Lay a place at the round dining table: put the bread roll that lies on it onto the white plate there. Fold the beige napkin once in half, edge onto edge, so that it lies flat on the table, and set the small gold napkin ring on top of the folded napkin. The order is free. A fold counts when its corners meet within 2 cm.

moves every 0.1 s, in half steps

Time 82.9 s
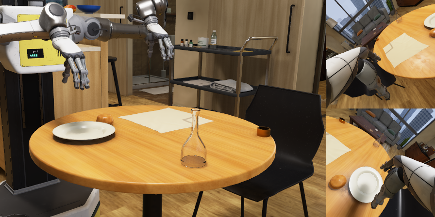C514 R430553547500600500565500424104t509490633i525612635m507613635r489613631e335520523 L493544658500600498436502576104t509510633i525388635m506387635r489387631e484522760

R498498500 L498498500
R505506511500490500500t501504501i500497501m500496500r500496500
R518518526500476500500t501507501i500493501m500493500r500493500
R530532541500466500500t502509500i500490500m500490500r500490500 L496498502
R541542552500464498500t501504500i500491500m500495500r500495500
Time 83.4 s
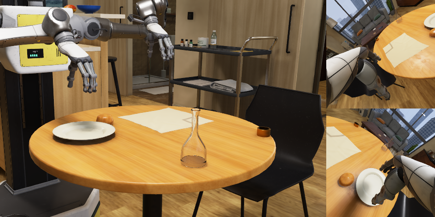C514 R436558554500600500579500438088t510499634i525602636m506604635r489604631e338523524 L493544658500600498436502576104t509510633i525388635m506387635r489387631e484522760

R548550561500462498500t500503500i500498499m500495500r500495500
R552550565500462498500t500501500m500499500r500497500
R548548561500462498500t500510501i500497500m500497500r500497500
R539546554502464498500t500500499i500498500e531526513
R530538543502464498500t499500500m500499500
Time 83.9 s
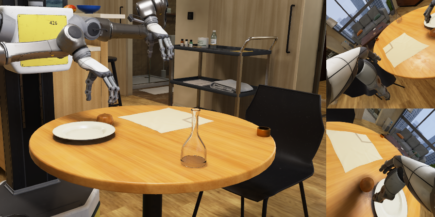C514 R448571569500600500595501469080t511503634i525599635m506600635r489600631e349532528 L493544658500600498436502576104t509510633i525388635m506387635r489387631e484522760

R521528530500464498500t500510500i500493500m500496500
R510518517500472498500t500501500i500501500m500499500
R503508506t500498499i500502500
Rt499494499
Rm500501500
hold
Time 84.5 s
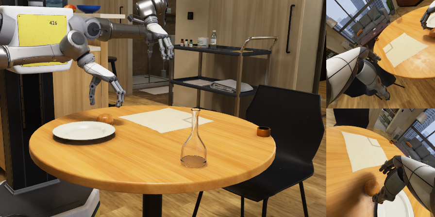C514 R451575572500600501599500484080t511503634i525599635m506600635r489600631e350533529 L493544658500600498436502576104t509510633i525388635m506387635r489387631e484522760

hold
R496496500
R494496499
hold
hold
R498502502
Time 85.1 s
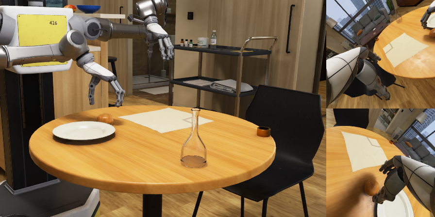C514 R450575572500600501599500484081t511503634i525599635m506600635r489600631e349533528 L493544658500600498436502576104t509510633i525388635m506387635r489387631e484522760

R494520501
R490542499
R490556497
R492558499
R496544502
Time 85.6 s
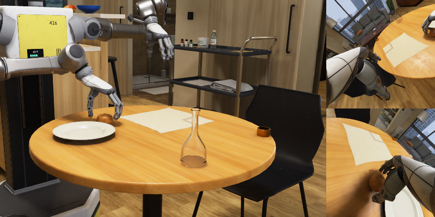C514 R449587572500600501599500484081t511503634i525599635m506600635r489600631e347541530 L493544658500600498436502576104t509510633i525388635m506387635r489387631e484522760

R498526502
hold
R496502500
hold
R498498500t501505500i500497500m500496500r500497500
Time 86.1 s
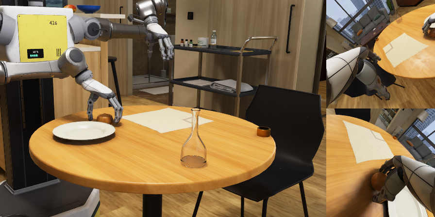C514 R449590572500600501599500484080t511503634i525599635m506600635r489600631e346544531 L493544658500600498436502576104t509510633i525388635m506387635r489387631e484522760

Rt501508500i500493500m500493500r500493500
Rt502511500i500490500m500490500r500490500
Rt502511500i500490500m500490500r500489500
Rt501505500i500490500m500490500r500489500
Rt500503500i500495500m500495500r500495500
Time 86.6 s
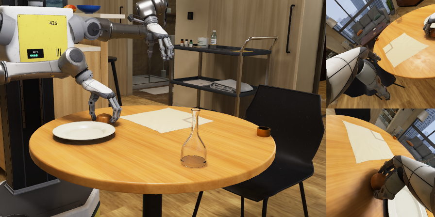C514 R449590572500600501599500484055t513514634i525585636m506586636r489585631e346544531 L493544658500600498436502576104t509510633i525388635m506387635r489387631e484522760

Rt500503501i500496500m500495500r500497500
Rt501504500
hold
Rt500507499i500496499m500497499r500497500
Rt502523496i499487498m500492498r500494500
Rt503535491i498480496m500489497
Rt502529493i499483497m500490498r500495500
Rt501516497i500489498m500492499r500495500
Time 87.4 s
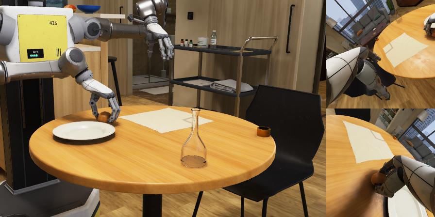C514 R449590572500600501599500484028t516532632i524574634m507579634r489578631e346544531 L493544658500600498436502576104t509510633i525388635m506387635r489387631e484522760

Rt499505500i500493499r500494500
Rt499503500i500495500m500495500r500494500
Rt500503500i500496500r500495500
Rt500503500r500496500
Rt500503500i499497500r500496499
hold
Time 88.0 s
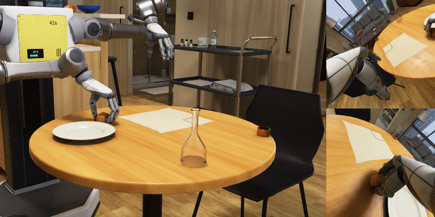C514 R449590572500600501599500484036t514522635i525574636m507576635r489570631e346544531 L493544658500600498436502576104t509510633i525388635m506387635r489387631e484522760

Rt500505499m500497500
Ri500497499
R498490500t501505499
R498478500
R496462496500508500500e507472493
R493446487500522500500i500498500r500498500
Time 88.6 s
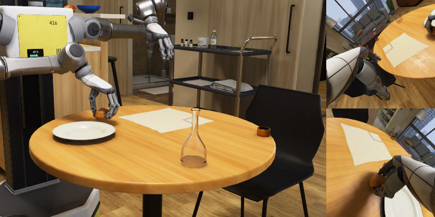C514 R449584571500600501598500479038t514520635i525574635m507575636r489570631e347541530 L493544658500600498436502576104t509510633i525388635m506387635r489387631e484522760

R489442473500532500500t501506500
R484450452500536500500
R480466436500538502500t501506499
R475482427500538502500
R475496423500538500500
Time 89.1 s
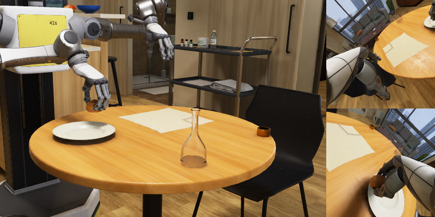C514 R444575556500600501585501448040t513519635i525575636m507575636r489570632e344535527 L493544658500600498436502576104t509510633i525388635m506387635r489387631e485522760

R475506423498538500500
R477514429498538500500e482506498
R480520440498536500500e490508501
R484524454498528500500e494510501
R489524471e494510501
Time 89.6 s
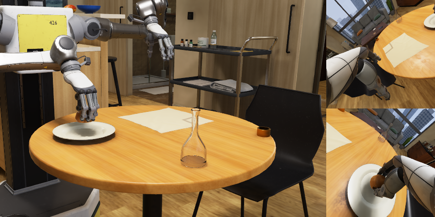C514 R440580540501600501566500425040t513519634i525575636m507575636r489570632e339537527 L493545658500600498436502576104t509510633i525388635m506387635r489387631e484522760

R491518485e494510501
hold
R496500500500500500500
R498498500
hold
R498504500
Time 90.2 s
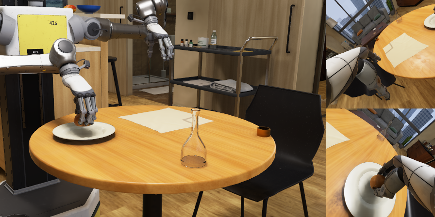C514 R439581539500600500566500425040t513519634i525575636m507575636r489570632e338538527 L493544658500600498436502576104t509510633i525388635m506387635r489387631e484522760

R496514502
R494524501
R494530501
R494524501
R496514502
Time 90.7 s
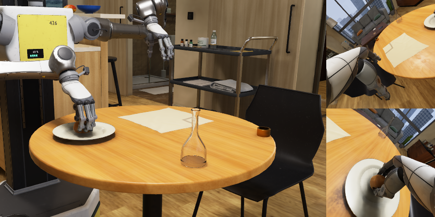C514 R439588539500600501566500425040t513519634i525575636m507575636r489570632e337542528 L493544658500600498436502576104t509510633i525388635m506387635r489387631e484522760

R496506502t501505500i500499500m500500499r500501500
Rt500498500i500508500m500508500r500511501
Rt499491500i500516500m500516500r500521500
R498498500t498489499i500517499m500516499
Rt499490499i500512499m500512499r500513499
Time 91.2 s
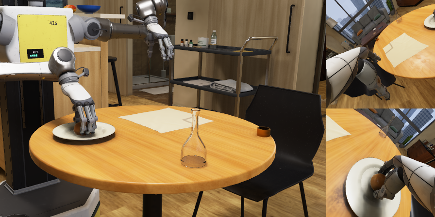C514 R439588539500600500566500425062t512511634i525590636m507590636r489588632e336543528 L493544658500600498436502576104t509510633i525388635m506387635r489387631e484522760

Rt499495499i500505499m500505499r500507499
Rt500499500m500501500
hold
hold
hold
R498472502 L510510483t500498501i500502501m500502500r500502500
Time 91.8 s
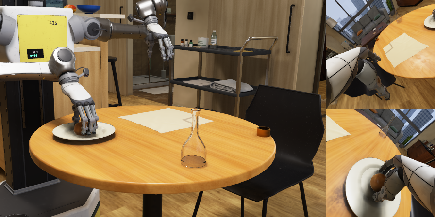C514 R439588539500600500566500425072t511507634i525595635m507595635r489595631e336543528 L493544658500600498436502576104t509510633i525388635m506387635r489387631e484522760

R502444504 L522522462t501495501i500505501m500505500r500505500
R519428516 L533532445t501492500i500508500m500508500r500508500
R537424530t500502500i500497500m500498500r500498500e558456500 L543540434t502491500i500508499m500510500r500510500e535494445
R560442548t501505500i500493500m500495500r500495500 L547544428t502490500m500511500r500510500e543530430
R575466559t501505500r500495500 L547544424t502490500i500506499m500511500r500510500e543558426
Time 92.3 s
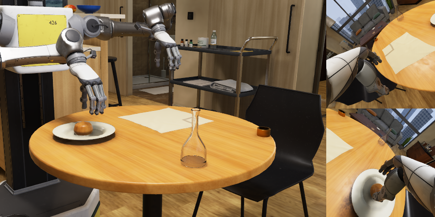C514 R447572545500600500566500425067t512509634i525592635m507593635r489593631e348534528 L503554643500600499435501576083t511498634i525399635m506400635r489399631e493519748

R580484566t501505500i500495500m500495500r500495500 L548544422t502490500i500508500m500511500r500511500e538566423
R582494568t501504500m500495500r500496500 L548546422t502490500i500510500m500510500r500511500e530568420
R582494568t500509500i499495500m500498500 L546544422t501496500i500506500m500505500r500505500e524558422
R580500568t500500501i500499500r500499500 L543546426t501496500i500505500m500504500r500504500e517556427
R578510566t500503500i500498500m500498500r500499500 L541552430t500498500i500502500m500501500e511556431
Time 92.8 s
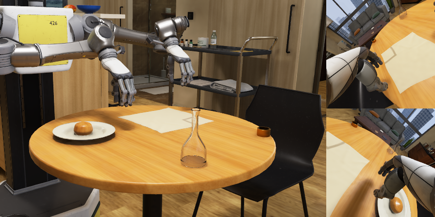C514 R469571563500600501565501424052t513517634i525585635m507587635r489587631e374533539 L516567622499600499436501576059t512487634i525410635m506412635r489412631e501534727

R574520563t500498500i500502500m500499500 L539558433t501486499i500508500m500504499
R563536554 L531562445t500499500i500503500m500501500
R550546541 L524560456t500493500i500505500m500503500
R532546525 L515550471t499506500i500498500m500499500
R517536514 L506536482498502498500t499504500m500499500
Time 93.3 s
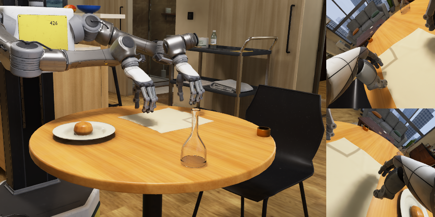C514 R486580576499600501566501424054t513516634i525586635m507586635r489587631e389537553 L525583609499600498436501576048t514479634i525416635m506415635r489413631e501545715

R504520504 L501518494
L498504500498500498500
hold
hold
hold
hold
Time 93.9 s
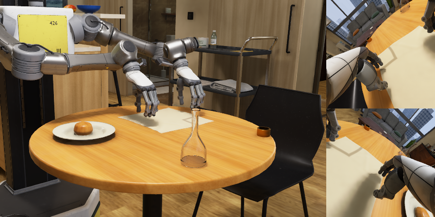C514 R487583577500600500566500425054t513516634i525586635m507586635r489587631e389539554 L525586608500600498436502577054t513484634i525414635m506414635r489413631e501546715

L496496500
L496494500
hold
hold
hold
R498506500 L496506500
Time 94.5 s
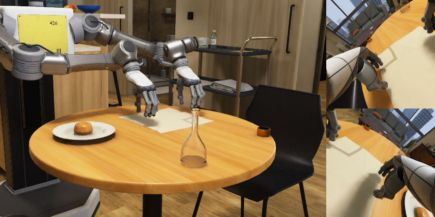C514 R487583577500600500566500425054t513516634i525586635m507586635r489587631e389539554 L525585608500600498436502577054t513484634i525414635m506414635r489413631e501546715

R496522500 L494520497
R494530499 L494530497
R496528500 L496528500
R498522500 L496522502
R498516502 L498516500
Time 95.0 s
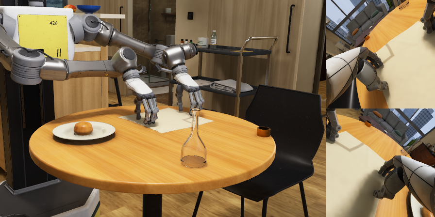C514 R486591576500600500566500425054t513516634i525586635m507586635r489587631e388543555 L525592608500600498436502577054t513484634i525414635m506414635r489413631e500549715

R496512500 L498512500
R496508500 L498508500
R496508500 L498508502
hold
R498506498t501503500i500497500m500497500r500497500 Lt501496500i500503500m500503500r500504500
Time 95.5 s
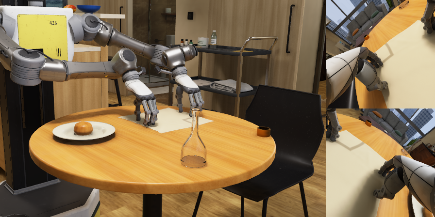C514 R486591577501600500566500425054t513516634i525586635m507587635r489587631e388544555 L525593608501600497436503577054t513484634i525414635m506414635r489414631e499550715

Rt501505500i500495500m500496500r500495500 L498506500t501495500i500505500m500504500r500505500
Rm500496500r500495500 Lr500505500
Ri500495500m500496500r500495500 Li500505500m500504500r500505500
Rm500496500r500495500 Li500505500m500504500r500505500
R498504500t501505500i500496501m500496501r500495500 Lt501496500m500504500r500505500
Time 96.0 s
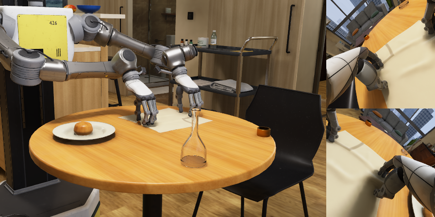C514 R486591577500600501566500425046t513518634i525581635m507580635r489578631e388544555 L525593608501600497436502577046t513482634i525419635m506420635r489422631e499550715

Ri500496501m500496501r500495500 Lt501495500i500504500m500504500r500505500
Rt501505500i500495500m500496500r500495500 L498506502i500504500m500504500r500505500
Rt501504500i500493500m500495500r500495500 Li500504500m500504500r500505500
Rt501504500m500495500r500495500 Lt501494500i500504500m500504500r500505500
Rt501505500i500494500m500495500r500495500 L498504502i500504500m500504500r500505500
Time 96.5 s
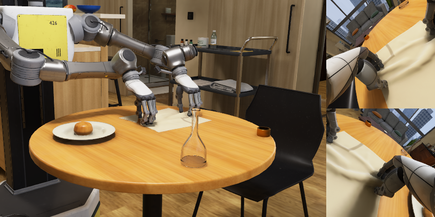C514 R486591576501600500566499425033t514525634i525575636m507573635r489570631e388544555 L525593608500600497436502577039t513480634i525424635m506426635r489430631e499550715

Rt501504500i500493500m500495500r500495500 Lt501494500i500504500m500504500r500505500
R496506500t501504500i500493500m500495500r500495500 L498506500t501494500i500504500m500504500r500505500
Rt501505500i500493500m500495500r500495500 Lt501493500i500504500m500504500r500505500
Rt501505500i500493499m500495500r500495500 Li500504500m500504500r500505500
Rt501505500i500493499m500495500r500495500 Lt501492499i500504500m500504500r500505500
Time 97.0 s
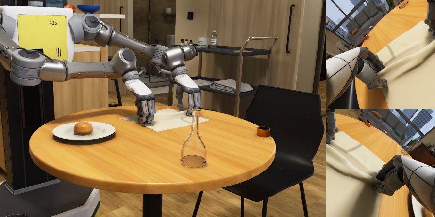C514 R486591577501600500566499425018t515531634i525565635m507565635r489562631e388544555 L524593608500600498436502577031t514478635i525430635m506433635r489438631e499550715

Rt501505500i500494500m500495500r500495500 L500504500t502491499i500504500m500504500r500505500
Rt501505500i500495500m500495500r500495500 Li500504500m500504500r500505500
R498504500t501506500i500495500m500495500r500495500 L498506500t501494500i500504500m500504500r500506500
R498504500t501506500i500494500m500495500r500495500 Lt501496500i500504500m500504500r500506500
Rt501506500i500495500m500495500r500495500 Lt501495500i500504500m500504500r500505500
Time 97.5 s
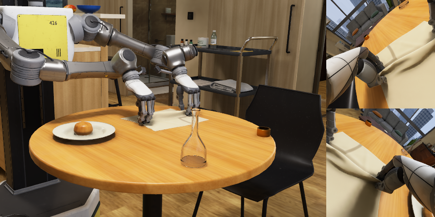C514 R486591577500600501566500425003t516538635i525556636m507557635r489555632e388544555 L525593608500600497436502577016t515469634i525436635m506439635r489447632e499550715

Rt501506500i500494499m500495500r500496500 Lt501495500i500504500m500504500
Rt501506500m500494500 Lt501494500i500504500m500504500
Rt501507500 Lt501493500i500504500m500504500
Rt501504499i499499500m499499500 Lt501492500i500505500m500504500
Rt503522492i497489495m499493496 Lt502491499i500505500m500505500
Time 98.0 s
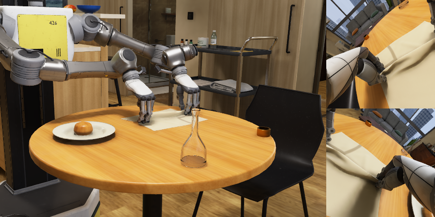C514 R486591577500600501566500425000t517540636i525554636m507553636r489551632e388544555 L524593608500600498436502577007t516467636i525443636m506445635r489449632e499549714

Rt505537482i494480490m498488493 Lt502489499i500505500m500505500
Rt507547473i492475486m498485491 Lt502489499i500505499
R498506500t507546474 Lt502490499
Rt507546474m496485492 L500508500t502489499i500503499
Rt507546474 Lt502488499
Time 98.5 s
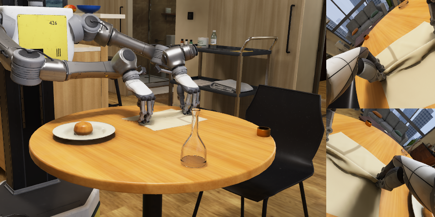C514 R486591577501600500566500425000t517542635i526553635m507553636r489551632e388544555 L524593608500600498436502577000t516462637i525448635m506448636r489449632e499549714

Rt507545474 Lt502488498i499500500
R496500498t507545474 L500502500498500498500t503476492i497508497m500506497
R496488498496502498500t507545474 L498492500496500496500t505460482i495517492m499510494
R496468498494502495500t507545474 L498470500495500493500t508449470i493525486m498515491
R496442500495500493500t507545474 L498442502493500493500t507450471
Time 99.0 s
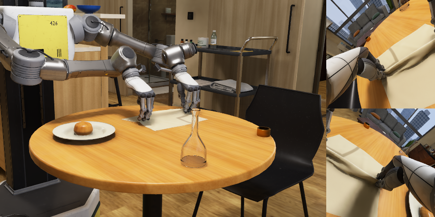C514 R486587576503600498565497424000t517542635i526553635m507553636r489551632e388543555 L525589607503600495436506577000t517458636i525446636m507448636r489449632e500548716

R500424498494498495500t507545473 L498424498492500495500t507451471
R507420491494500495500t507545473e511454493 L505420490494500495500t507451472
R516422479494500495500t507545474e515450495 L516422479494500495500t507451472
R523428470494500495500t506545474e516454500 L525426470494500495500t507451472
R523440468494500495500t507545474 L523438470494500495500t507451472
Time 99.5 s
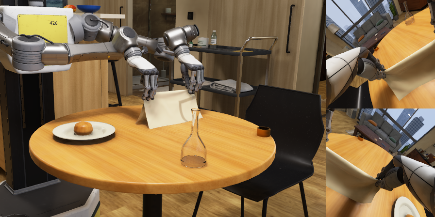C514 R491567571507599493565490425000t517542635i526553635m507553636r489551632e391532553 L529569602507599489437513576000t517458636i526446636m507448636r489449632e503540713

R519456474494500495500t507545474 L518454476495500493500t507451472
R512472483494500495500t507545474 L512472483t507451472
R503486494t507545474 L505486492t507451472
Rt507545474 Lt507451472
R498498500t507545474 Lt507451472
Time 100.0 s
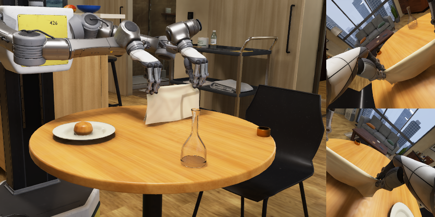C514 R493562568509599490565486425000t517542635i526553635m507553636r489551632e392528553 L532564599509599488437515576000t517458636i526446635m507448636r489449632e504538709

Rt507545474 Lt507451472i492525487
Rt507545474 Lt507451472
Rt507545474 Lt507451472
Rt507545474 Lt507451472
Rt507545474 Lt507451472
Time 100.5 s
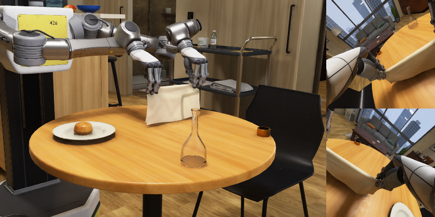C514 R493562568509599490565486425000t517542635i526553635m507553636r489551632e392528553 L532564599509599487437516576000t517458636i526447635m507448636r489449632e504538709

Rt507545474 Lt507451472
Rt507545474 Lt507451472
Rt507545474 Lt507451472
Rt507545474 Lt507451472
Rt507545474 Lt507451472
Rt507545474 Lt507451472
Rt507545474 Lt507451472
Rt507545474 Lt507451472
Rt507545474 Lt507451472
Rt507545474 Lt507451472
Rt507545474 Lt507451472
Rt507545474 Lt507451472
Rt507545474 Lt507451472
Rt507545474 Lt507451472
Rt507545474 Lt507451472
Rt507545474 Lt507451472
Rt507545474 Lt507451472
Rt507545474 Lt507451472
Rt507545474 Lt507451472
Rt507545474 Lt507451472
Rt507545474 Lt507451472
Rt507545474 Lt507451472
Rt507545474 Lt507451472
Rt507545474 Lt507451472
Rt507545474 Lt507451472
Rt507545474 Lt507451472
Rt507545474 Lt507451472
Rt507545474 Lt507451472
Rt507545474 Lt507451472
Rt507545474 Lt507451472
R493508505498500498500t507545474 L493506505498500498500t507451472e496516504
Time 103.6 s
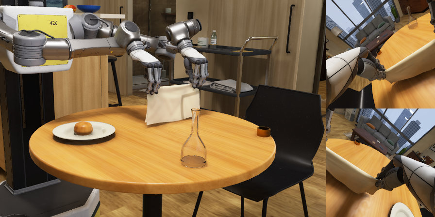C514 R493562568509599490565486425000t517542635i526553635m507553636r489551632e392528553 L532564599509599487437516576000t517458636i526447635m507448636r489449632e504538709

R487524513496500496500t507545474 L487522511494500495500t507451472
R478538522494500495500t507545474 L480538522494500495500t507451472
R469548531494500495500t507545474 L471546531494500495500t507451472
R464550539494500495500t507545474e486538501 L466550539494500495500t507451472
R462550543494500495500t507545474e488536503 L462550543494500495500t507451472
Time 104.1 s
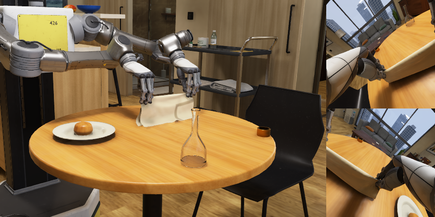C514 R487574576514598485564479426000t517542635i526553635m507553636r489551632e389537552 L526576607514597482438523575000t517458636i526447635m507448636r489449632e500544720

R462548543494500495500t507545474e491538507 L460548542494500495500t507451472
R460546544494500495500t507545474e493542511 L460544542494500495500t507451472
R460544544494500495500t507545474e493538511 L460542544494500495500t507451472
R460538544494500495500t507545474e495532512 L460538544494500495500t507451472
R466528539494500495500t507545474 L464530539494500495500t507451472
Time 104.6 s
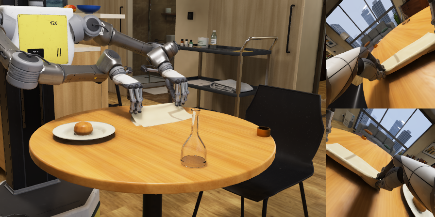C514 R477586588519596479563472427000t517542635i526553635m507553636r489551632e386547554 L516588618518595476439530573000t517458636i526447636m507448636r489449632e493548735

R475518528494500495500t507545474 L473518528494500495500t507451472
R485510515t505539479i494480490m499490493r500503500 L484508517496500496500t506457477i494520490m498510494r500497500
R491504505498500500500t501515492i498499497m500506498r500509500 Lt501482491i498499499m499494498r500491500
Rt498488499i501518501m499517500r500520501 Lt498510498i501480501m500476502r500479501
R498498500t497479500i500519500m498519500r500521500 Lt497520499i500479500m501481500r500477501
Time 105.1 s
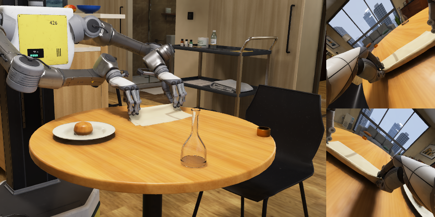C514 R474588590521595477562469428007t517540633i526563635m507564635r489566632e386550556 L513590621521594474440533573008t517458633i526435636m506433636r489434632e490549740

Rt496475501i499524499m498521500 Lt496527501i499477499m500483500r500486499
Rt498487501i499513500m499512500r500510499 Lt498514500i499490499m500492499r500491499
Rt500497500i500505500m500505500 Li500497499r500496499
Rt500501500 Lt500499500i500502500
hold
hold
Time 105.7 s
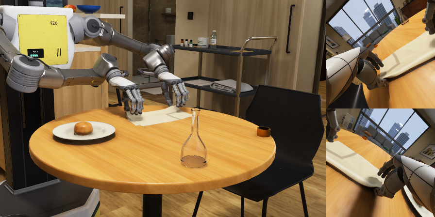C514 R474588590520595477562469428040t514522634i525579635m507579635r489579631e386550556 L513590621520594474440533573040t514477634i525421636m507421636r489421631e490549740

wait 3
R495492506 L494492503
R491486509500502500500 L491486507
R485476511504506502500 L489478513
R483468508508512503500t500498500i500502500m500502500r500502500e512492505 L490470519e498482516
R489460493512520505500i500503500m500503500r500503500e516474502 L500462522
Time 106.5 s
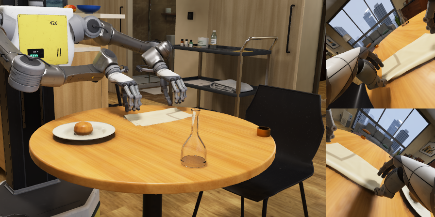C514 R472584592518596479559472424041t514522634i525579635m507579635r489580631e387549556 L512585624521594474440533573040t514477634i525421636m507421636r489421631e490546743

R494460475513526507500t500498500e517460496 L508462523
R498474460515528509500e511456489 L516462522
R501494450517528510500t500499500e505466488 L520464520
R503502450517528508500e505468490 L522466518
R504506458515528508500e509466495 L519470516
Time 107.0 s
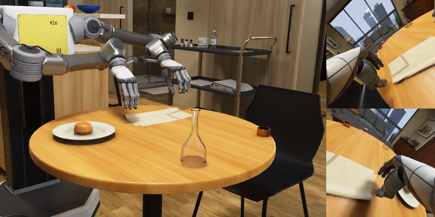C514 R472579582507599491539489409045t514520634i525582635m507582635r489582631e389539554 L516576629520594474440533573040t514477634i525421636m507421636r489421631e490535749

R501506468515528509500e512468499 L515478513
R500502476515526508500e512472501 L511484509
R499500488510516505500e506482501
hold
hold
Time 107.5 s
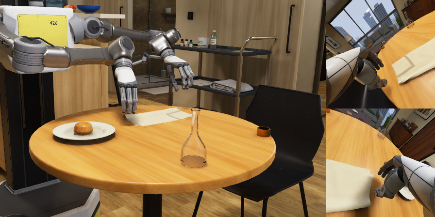C514 R473581577500600501523501403046t514520634i525582635m507582635r489582631e391534553 L519573631520594474440533573040t514477634i525421636m507421636r489421631e490531750

hold
R504508498500506500500t500501500r500498500
R514524497500514500500t500507500i499497500m500498500
R516534500500514500500t500501500i500499500m500499500r500499500
R508534501t500504500i500497500m500498500r500499500 L498498502
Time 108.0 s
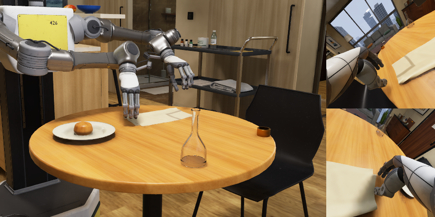C514 R476586577500600501515501401041t514523634i525580635m507581635r489581631e393536557 L519573631520594474440533573040t514477634i525421636m507421636r489421631e490531750

R500526500t500498500i500499500
R496516500500500498500
R496510500i500501500
R498506500
R498504500
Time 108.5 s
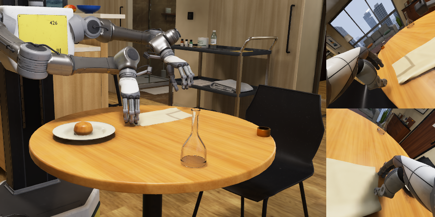C514 R476590577500600501515501401041t514522634i525580635m507580635r489580631e393539558 L519573631520594474440533573040t514477634i525421636m507421636r489421631e490531750

R498502502
R498502502
R498502500
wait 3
R498502500
hold
hold
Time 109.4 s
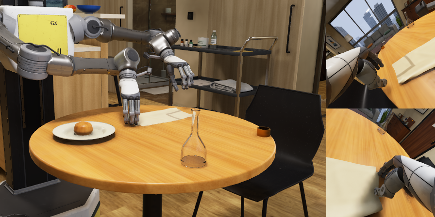C514 R476591577500600501515501401041t514522634i525579635m507580635r489580631e393540558 L519573631520594474440533573040t514477634i525421636m507421636r489421631e490531750

Rt500498500i500503500m500502500r500502500
R496502502500496500500i500503501
R494502503500490500500t500497500i500503501
R494502503502488500500t499495500i501505501m500503500r500503500
R494502503502490500500t499497500m500501500r500501500
R494504503500490500500t499497500i501506500m500503500r500503500
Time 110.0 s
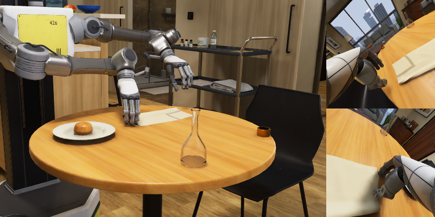C514 R475591577501600501522501402049t513517634i525583636m507583635r489583631e391539556 L519573631520594474440533573040t514477634i525421636m507421636r489421631e490531750

R494502503500490500500t500499500m500501500r500501500
R494502503502492500500t500497500i500507500m500504500r500504500
R494502501502492500500t500498500i500504500m500502500r500502500
R494502501502492502500t499495500i500507500m500504500r500505500
R494502503502492502500t500497500i500505500m500501500r500502500
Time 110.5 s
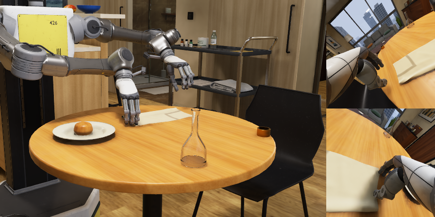C514 R474591578500600501530501405056t513515634i525588635m507587635r489587631e390539554 L519573631520594474440533573040t514477634i525421636m507421636r489421631e490531750

R494502503500492500500t499494500i500508500m500504500r500504500
R494502503500494500500t500497500
Rm499503500
R496502500502498500500m499502500
hold
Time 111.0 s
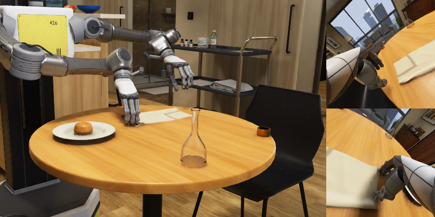C514 R474591579501600501534501406065t512511634i525594635m506591635r489591631e389539553 L519573631520594474440533573040t514477634i525421636m507421636r489421631e490531750

Ri500501499m500502500
Ri500500499
Ri500499500
Li500499500
R498502500i500497501m500502501 Lt501493501i501489501m500495501r500499500
Lt507463495i502465496m500472503r499486502
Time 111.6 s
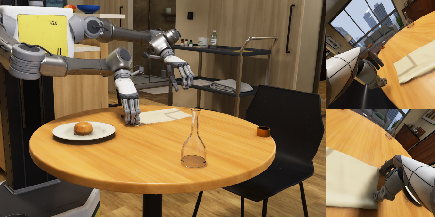C514 R474591579501600501534501406066t512510634i525594635m506591635r489591631e388539553 L519573631520594474440533573041t515473635i525414636m507417636r489420631e490531750

Ri500497500 Lt512437482i503444484m499445497r497458498
Ri500496500 Lt513434471i503441472m498432481r494441486
Rm501501501 Lt510455473i501465479m498447474r493443474
Lt505479484i500486489m499476484
L498498500t501495496i500494493m500489490r498486488
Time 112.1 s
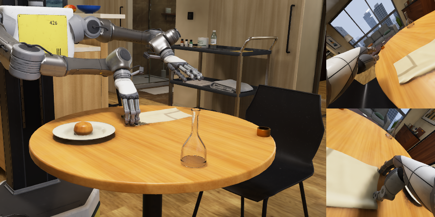C514 R474591579501600501534500406064t512510634i525590635m506591635r489591631e389539553 L519573631520594474440533573038t529399605i528350610m505340616r481347609e490531750

Lt501495495i501495494m500494494r500495495
R498500500 L500498496
R496490500 L514498477500498500500
R496476498 L528500457502496502500r500500499
R494458495i500501500m500500499 L543500434502494502500r500500499
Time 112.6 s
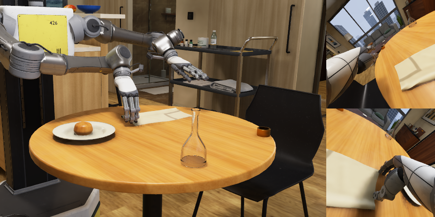C514 R473588578500600501534501406064t512510634i525590635m507592636r489591631e388538553 L524574625520595476438531572039t530395601i529345605m505335610r481344606e493534745

R490442495e501466488 L552498421502494500500r500500499
R487434491500496500500m499499499e498436478 L557498413502496500500
R483430488500492500500e491422471 L559496413502496500500
R471432485500488502500e479420466 L559496413500496500500
R458440480500486502500e466430461 L559498413500494500500
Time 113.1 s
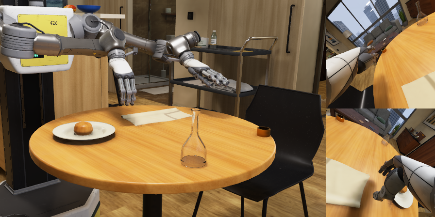C514 R468571575500600501541500409064t512510634i525591635m506591635r489591631e386522546 L540574601518596479434528570039t531395601i529345605m505335610r481344605e501543718

R446452477500486500500 L559498413500494500500
R436462476500486500500 L559498413500496500500
R432468475500484502500 L561498411500496500500e503502388
R434470476502484502500 L559502411500494500500e501486386
R434472478502486500500 L559510413500494498500e497474387
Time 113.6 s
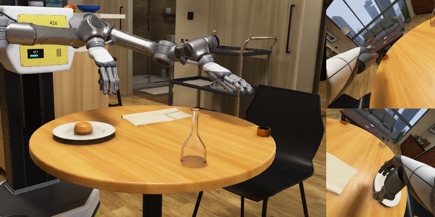C514 R452561569501600501553500415064t512510634i525591635m506591635r489591631e369514534 L557575577516597482431525568039t531395601i529345605m505335610r481344605e503542689

R434472478500486500500 L558518417500494498500e491468387
R438474480500486502500 L547534432500494498500e486476396
R445478483500486502500 L537544449500494498500
R459484486500486502500 L523544468500494498500
R471488489500486500500 L510538483500494498500
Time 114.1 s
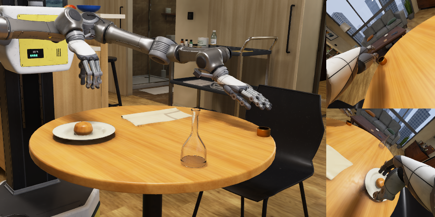C514 R438556564500600500564500423064t512510634i525591635m506591635r489591631e352510527 L568585562516597485427522565039t531395601i529345605m505335610r481344605e499537664

R484492496 L505522494
R494496499 L500506500
hold
L498498504500500500500
hold
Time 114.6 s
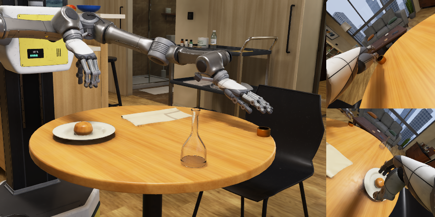C514 R437555563501600500565500424064t512510634i525591635m506591635r489591631e349509526 L568587562517597484427523564039t530395601i529345605m505335610r481344605e498538662

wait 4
L498496504
hold
hold
hold
L496520502
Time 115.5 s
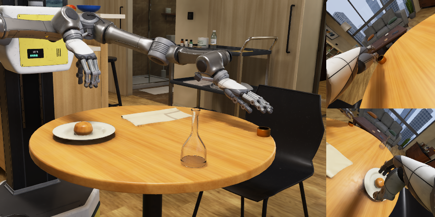C514 R437555563501600500565500424064t512510634i525591635m506591635r489591631e349509526 L568587562517597484427523564039t530395601i529345605m505335610r481344605e499538662

L496544502
L496556502
L496552502
L496536502
L496520502
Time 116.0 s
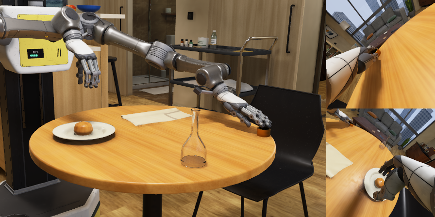C514 R437556563501600500565500424064t512510634i525591635m506591635r489591631e349509526 L568600562516597484427523564039t530395601i529345605m505334610r481344605e496542660

L496510502
L496508504
L491506505
L485504511m501503504
L474498522504500504500
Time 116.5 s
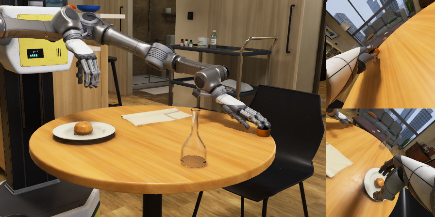C514 R437556563501600500565500424064t512510634i525591635m506591635r489591631e349509526 L567601563518597483427524564041t530395601i529344603m504331606r481344605e496544662

L463494531507500509500m501505506
L458492536509500509500i499502502m500505506
L456492538509500509500i499502503m500506507
L456492538509500511500m500506507e507508535
L458492536509500513500m500507508
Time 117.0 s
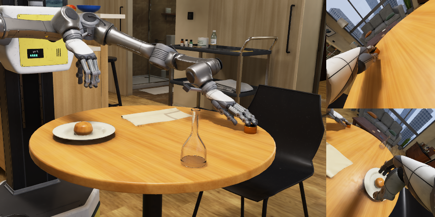C514 R437555563501600500565500424064t512510634i525591635m506591635r489591631e349509526 L557599572513598488426517565040t530395601i529345605m505332608r481344605e500545675

L461494534509500511500i500501501
L461494534509500511500m500507508
L459494534509500511500m500507508
L461494534509500511500m500508509
L469494527511500513500i500500499
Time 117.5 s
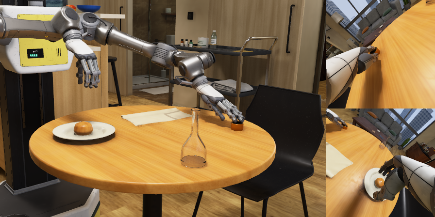C514 R437555563501600500565500424064t512510634i525591635m506591635r489591631e349509526 L547597580507600493425510565040t530395601i529346605m505333608r481344605e502545685

L478494518511500513500
L487488509i500499499m500508509
L493480505
L496468504504502500500m500508508
L498456500504504496500m500506506
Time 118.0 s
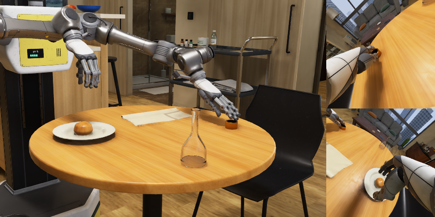C514 R437556563500600500565500424064t512510634i525591635m506591635r489591631e349510526 L544592583503600497425504566037t530395601i529345604m505340616r481344605e503542686

R496498502 L507442489507506493500m500498498
L518436478507508489500m500494494e504470462
L538446459508508485500m500494493e496478439
L554464445508508485500e490476419
L556478443508508485500m500498498
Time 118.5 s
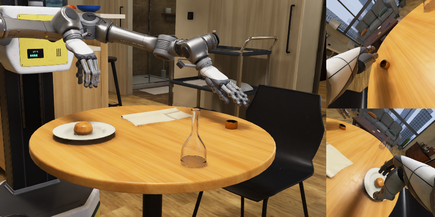C514 R437556563501600500565500424064t512510634i525591635m506591635r489591631e349510526 L553580575513599503430507571039t530395601i529345604m505335611r481344605e503534675

L549482450506508482500
L536486463506508480500e487470445
L524488476504508482500e492476461
L513492489501506488500
L502498498501502494500
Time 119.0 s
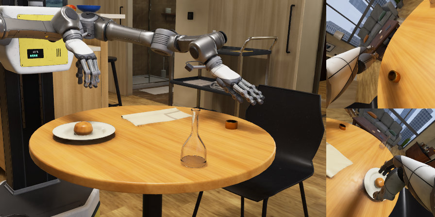C514 R437556563501600500565500424064t512510634i525591635m506591635r489591631e349510526 L563577566526596507436511576040t530395601i529345604m505334610r481344605e501528663

hold
hold
hold
hold
Lt499503503i500502502m500501500
Lt494523520i499511512m500507507r500502503
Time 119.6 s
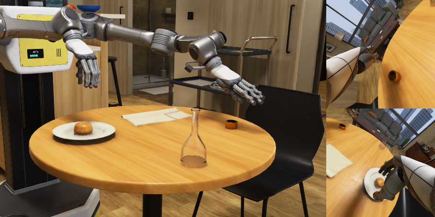C514 R437556563501600500565500424064t512510634i525591635m506591635r489591631e349510526 L563577566527596507437512576040t530397603i529346606m505335611r481344605e501528663

L498496500t487558534i497525522m501521516r503512512
Lt482593530i497533524m502535520r505527521
Lt484590512i497531518m502537516r506530519
Lm501526509r504527513
Lt496527495m500517503r502517506
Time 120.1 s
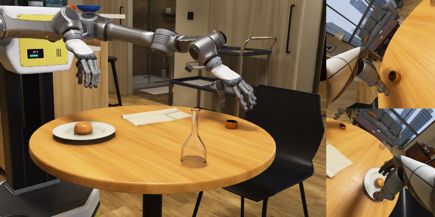C514 R437556563501600500565500424064t512510634i525591635m506591635r489591631e349510526 L563577566527596507436512576104t509505634i525386634m507381635r488380629e501528662

Lr501510503
hold
L496510502t500498500i500504500m500505500r500505501
L496532504t501494501i500507501m500507501r500507500
L496550504t501491500i500509500m500510500r500510500e495512491
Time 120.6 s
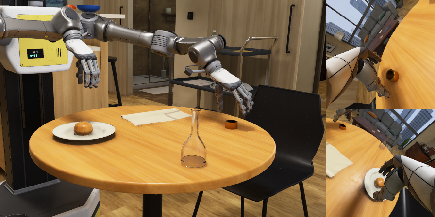C514 R437556563501600500565500424064t512510634i525591635m506591635r489591631e349510526 L563582566527596507436512576096t509505634i525393636m507392635r488392631e501529663

L496558504t502490500i500509500m500510500r500510500
L496548502t502490500i500510500m500511500r500510500
L496534502t502490500i500510500m500511500r500510500
L496518502t500489500i500506500m500503500r500506500
Lt500499500i501500500m500501500r500501500
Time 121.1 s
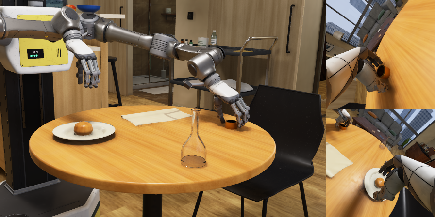C514 R437556563501600500565500424064t512510634i525591635m506591635r489591631e349510526 L562592566526596507436512576066t512489634i524407635m506406635r488406631e500533662

Lt500499500i500501500m500502500r500502500
Lt500491500i500506500m500504500r500505500
Lt502475497i499515499m500508499r500506500
Lt500499500i500501500m500502500r500501500
Lt499505500i500499500m500503500r500503500
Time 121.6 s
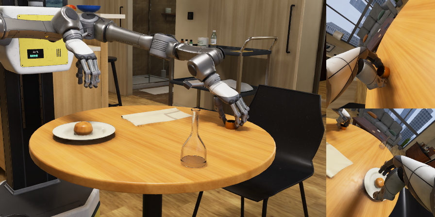C514 R437556563501600500565500424064t512510634i525591635m506591635r489591631e349510526 L562592566527596507436512576050t514479634i524414635m506411635r489410631e500533662

Lt499506501i501500500m500505500r500506500
Lt501496500i500507500m500509500r500509500
Lt501491500i500510500m500510500r500510500
Lt501496500i500505500m500504500r500505500
Lt500497500i500505500m500504500r500505500
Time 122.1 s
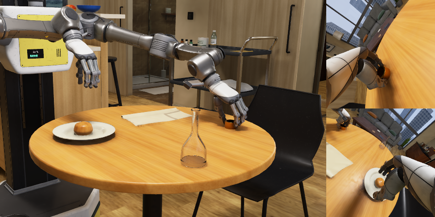C514 R437556563501600500565500424064t512510634i525591635m506591635r489591631e349510526 L562592566527596507436512576040t514477634i525421635m506421635r489422631e500533662

Lt500493499i500505499r500504500
Lt502476494i499514497m500507498r500504500
Lt504462486i498521494m500510496
Lt503465487i498520494
Lt503468489m500511497r500502500
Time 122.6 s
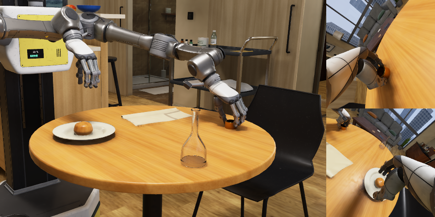C514 R437556563501600500565500424064t512510634i525591635m506591635r489591631e349510526 L562592566527596507436512576035t515473633i525422635m507422635r489426631e500533662

Lt502473491i498519495r500503500
Lt502477493i498517496m500510498r500502500
Lt501481495i498514497m500507498
Lt501484497i498512498m500506499
Lt500487497i498510498
Lt500489498i499509499m500505499
Lt500490498i499507499m500504499
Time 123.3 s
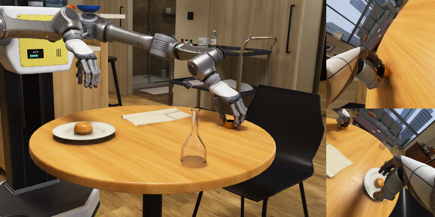C514 R437556563501600500565500424064t512510634i525591635m506591635r489591631e349510526 L562592566527596507436512576036t514475634i525423636m507423636r489429631e500533662

L496488502t500491499
L496472502t500491499i499506499
L487452505t500491498m500503499
L471436513t500492498i499505499
L450438523t500493498m500502499
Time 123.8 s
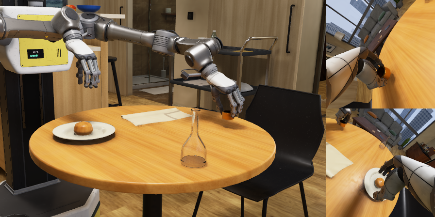C514 R437556563501600500565500424064t512510634i525591635m506591635r489591631e349510526 L558582568527596507437513576037t514476634i525423636m507423635r489429631e502529666

L426454535t500492499
L410474542t501488498i499507498m500503499
L403490543t501485497i499508498m500504499e509506551
L401498545t501485497e506510543
L401500545t501485497i499509498m500505499r500501500
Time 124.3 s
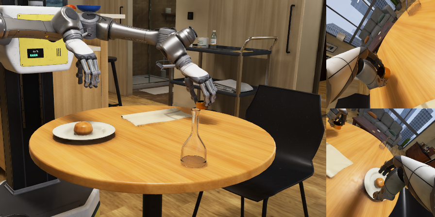C514 R437556563501600500565500424064t512510634i525591635m506591635r489591631e349509526 L534577579528596506437513576036t514475634i525423635m507423635r489429631e506527682

L403498543t501485497
L404498541t501485497
L403500543t501486497
L403504543t501486497
L410512540t501487497
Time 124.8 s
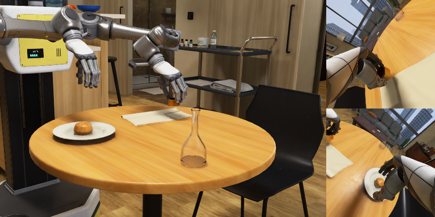C514 R437556563501600500565500424064t512510634i525591635m506591635r489591631e349510526 L509578590527596506437513576036t514476634i525423635m507423635r489430631e507526690

L418522536t501487498
L437528528t501487498i499508499
L458530518t501487498
L477524510t501487497e496524498
L487512505t501490498i500507499m500504499
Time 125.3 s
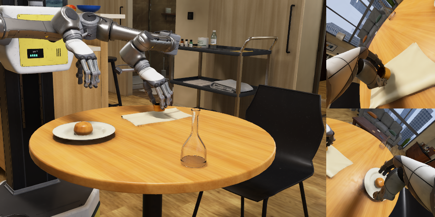C514 R437556563501600500565500424064t512510634i525591635m506591635r489591631e349510526 L497585596527596507437512576036t514476634i525423636m507424635r489430631e506531691

Lt501492498i500506499m500503499
Lt500493499i500505499
Lt500493499i499504499
Lt501492499
Lt501491498
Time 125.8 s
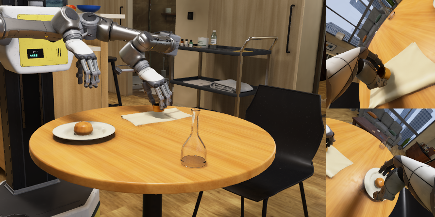C514 R437556563501600500565500424064t512510634i525591635m506591635r489591631e349510526 L497585596527596507436512576037t514477634i525423636m507424635r489430631e506531691

L498498498t501490498i499505499
Lt501490498i499506499
Lt501488498i499507499m500504499
Lt501487497i499508498
Lt501487497
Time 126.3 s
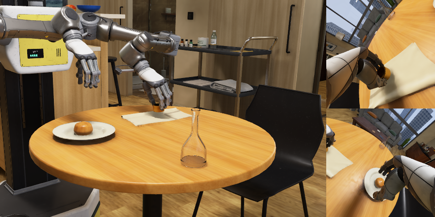C514 R437556563501600500565500424064t512510634i525591635m506591635r489591631e349510526 L497585596527596507436512576036t514476634i525423636m507424635r489430631e506531690

Lt501488498i499507498
L498508500t501487498
L496518500t501486497i499508498m500505499
L496522500t501485497i499509499
L496522500t501486497
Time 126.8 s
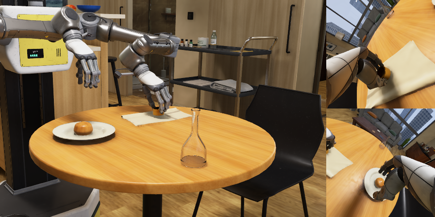C514 R437556563501600500565500424064t512510634i525591635m506591635r489591631e349510526 L497589595527596507436512576036t514476634i525423636m507423635r489430631e506533690

L496516500t501487497
L498508500t501490498i500506499m500503499
L498502500t500497500i500502500m500501500
Lt500501500i500499500m500499500
Lr500499500
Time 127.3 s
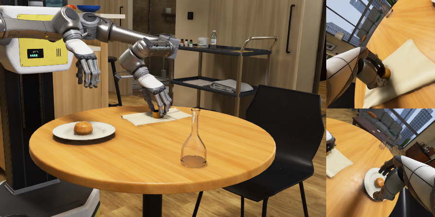C514 R437556563501600500565500424064t512510634i525591635m506591635r489591631e349510526 L497591595527596507436512576039t514477634i525422636m507422636r489430631e505535690

Li500499500m500499500r500498500
Lt500501500i500499500m500499500r500498500
Lt500502500i500497500m500497500r500496500
Lt499506500i500494500m500494500r500492500
Lt499508500i500492500m500491500r500487500
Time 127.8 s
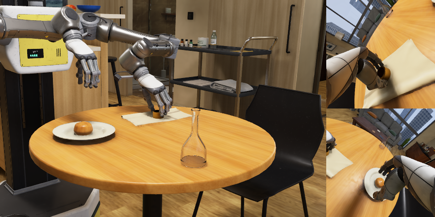C514 R437556563501600500565500424064t512510634i525591635m506591635r489591631e349510526 L497591595527596507436512576048t513481634i525417636m507417636r489422631e505535690

Lt499507500i500493500m500492500r500486500
Li500496499r500491500
hold
hold
hold
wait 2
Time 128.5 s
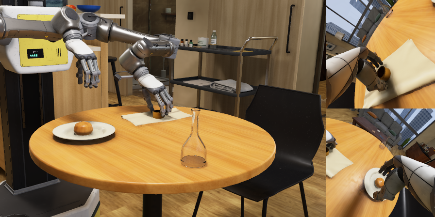C514 R437556563501600500565500424064t512510634i525591635m506591635r489591631e349510526 L497591595527596507436512576059t512487634i525412635m507411636r489411631e505535690

L498480502
L498458502
L498436502
L502422504
L515412515
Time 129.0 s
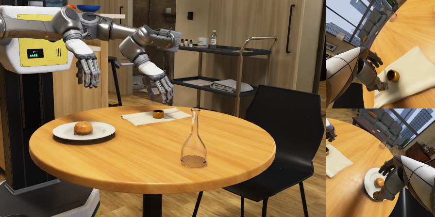C514 R437556563501600500565500424064t512510634i525591635m506591635r489591631e349510526 L497577596527596507437512576059t512487634i525412635m507411636r489411631e507528690

L529410529t500501499i500499500r500499500
L548424545t499504499i500496500m500496499r500496500e504456559
L559440554t499508500i500492501m500493500r500492500
L561454556t498510500i500490500m500490500r500490500
L556460550t498511500i499489500m500489500r500489500
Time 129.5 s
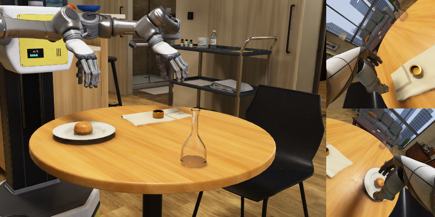C514 R437556563501600500565500424064t512510634i525591635m506591635r489591631e349510526 L511560609527596507437512576078t511496634i525402636m507402636r489401632e507514707

L543472538t498511500i499490500m500489500r500490500
L528480527t498511500i500490500m500489500r500490500
L515488515t499509499i500494500m500491500r500491500
Li500495499
hold
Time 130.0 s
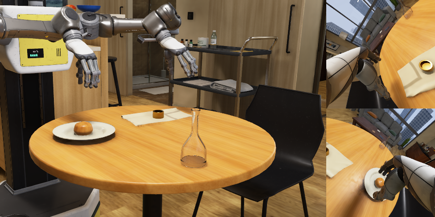C514 R437556563501600500565500424064t512510634i525591635m506591635r489591631e349510526 L517556614526596507436512576104t509510633i525389635m507388636r488387632e506510715

hold
hold
hold
hold
hold
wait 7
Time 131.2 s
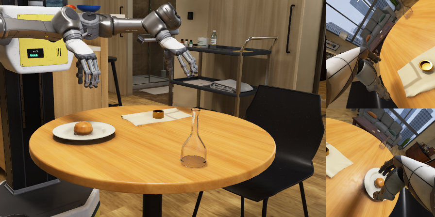C514 R437556563501600500565500424064t512510634i525591635m506591635r489591631e349510526 L517556614527596507436512576104t509510633i525390636m507388636r488387632e506510715

done
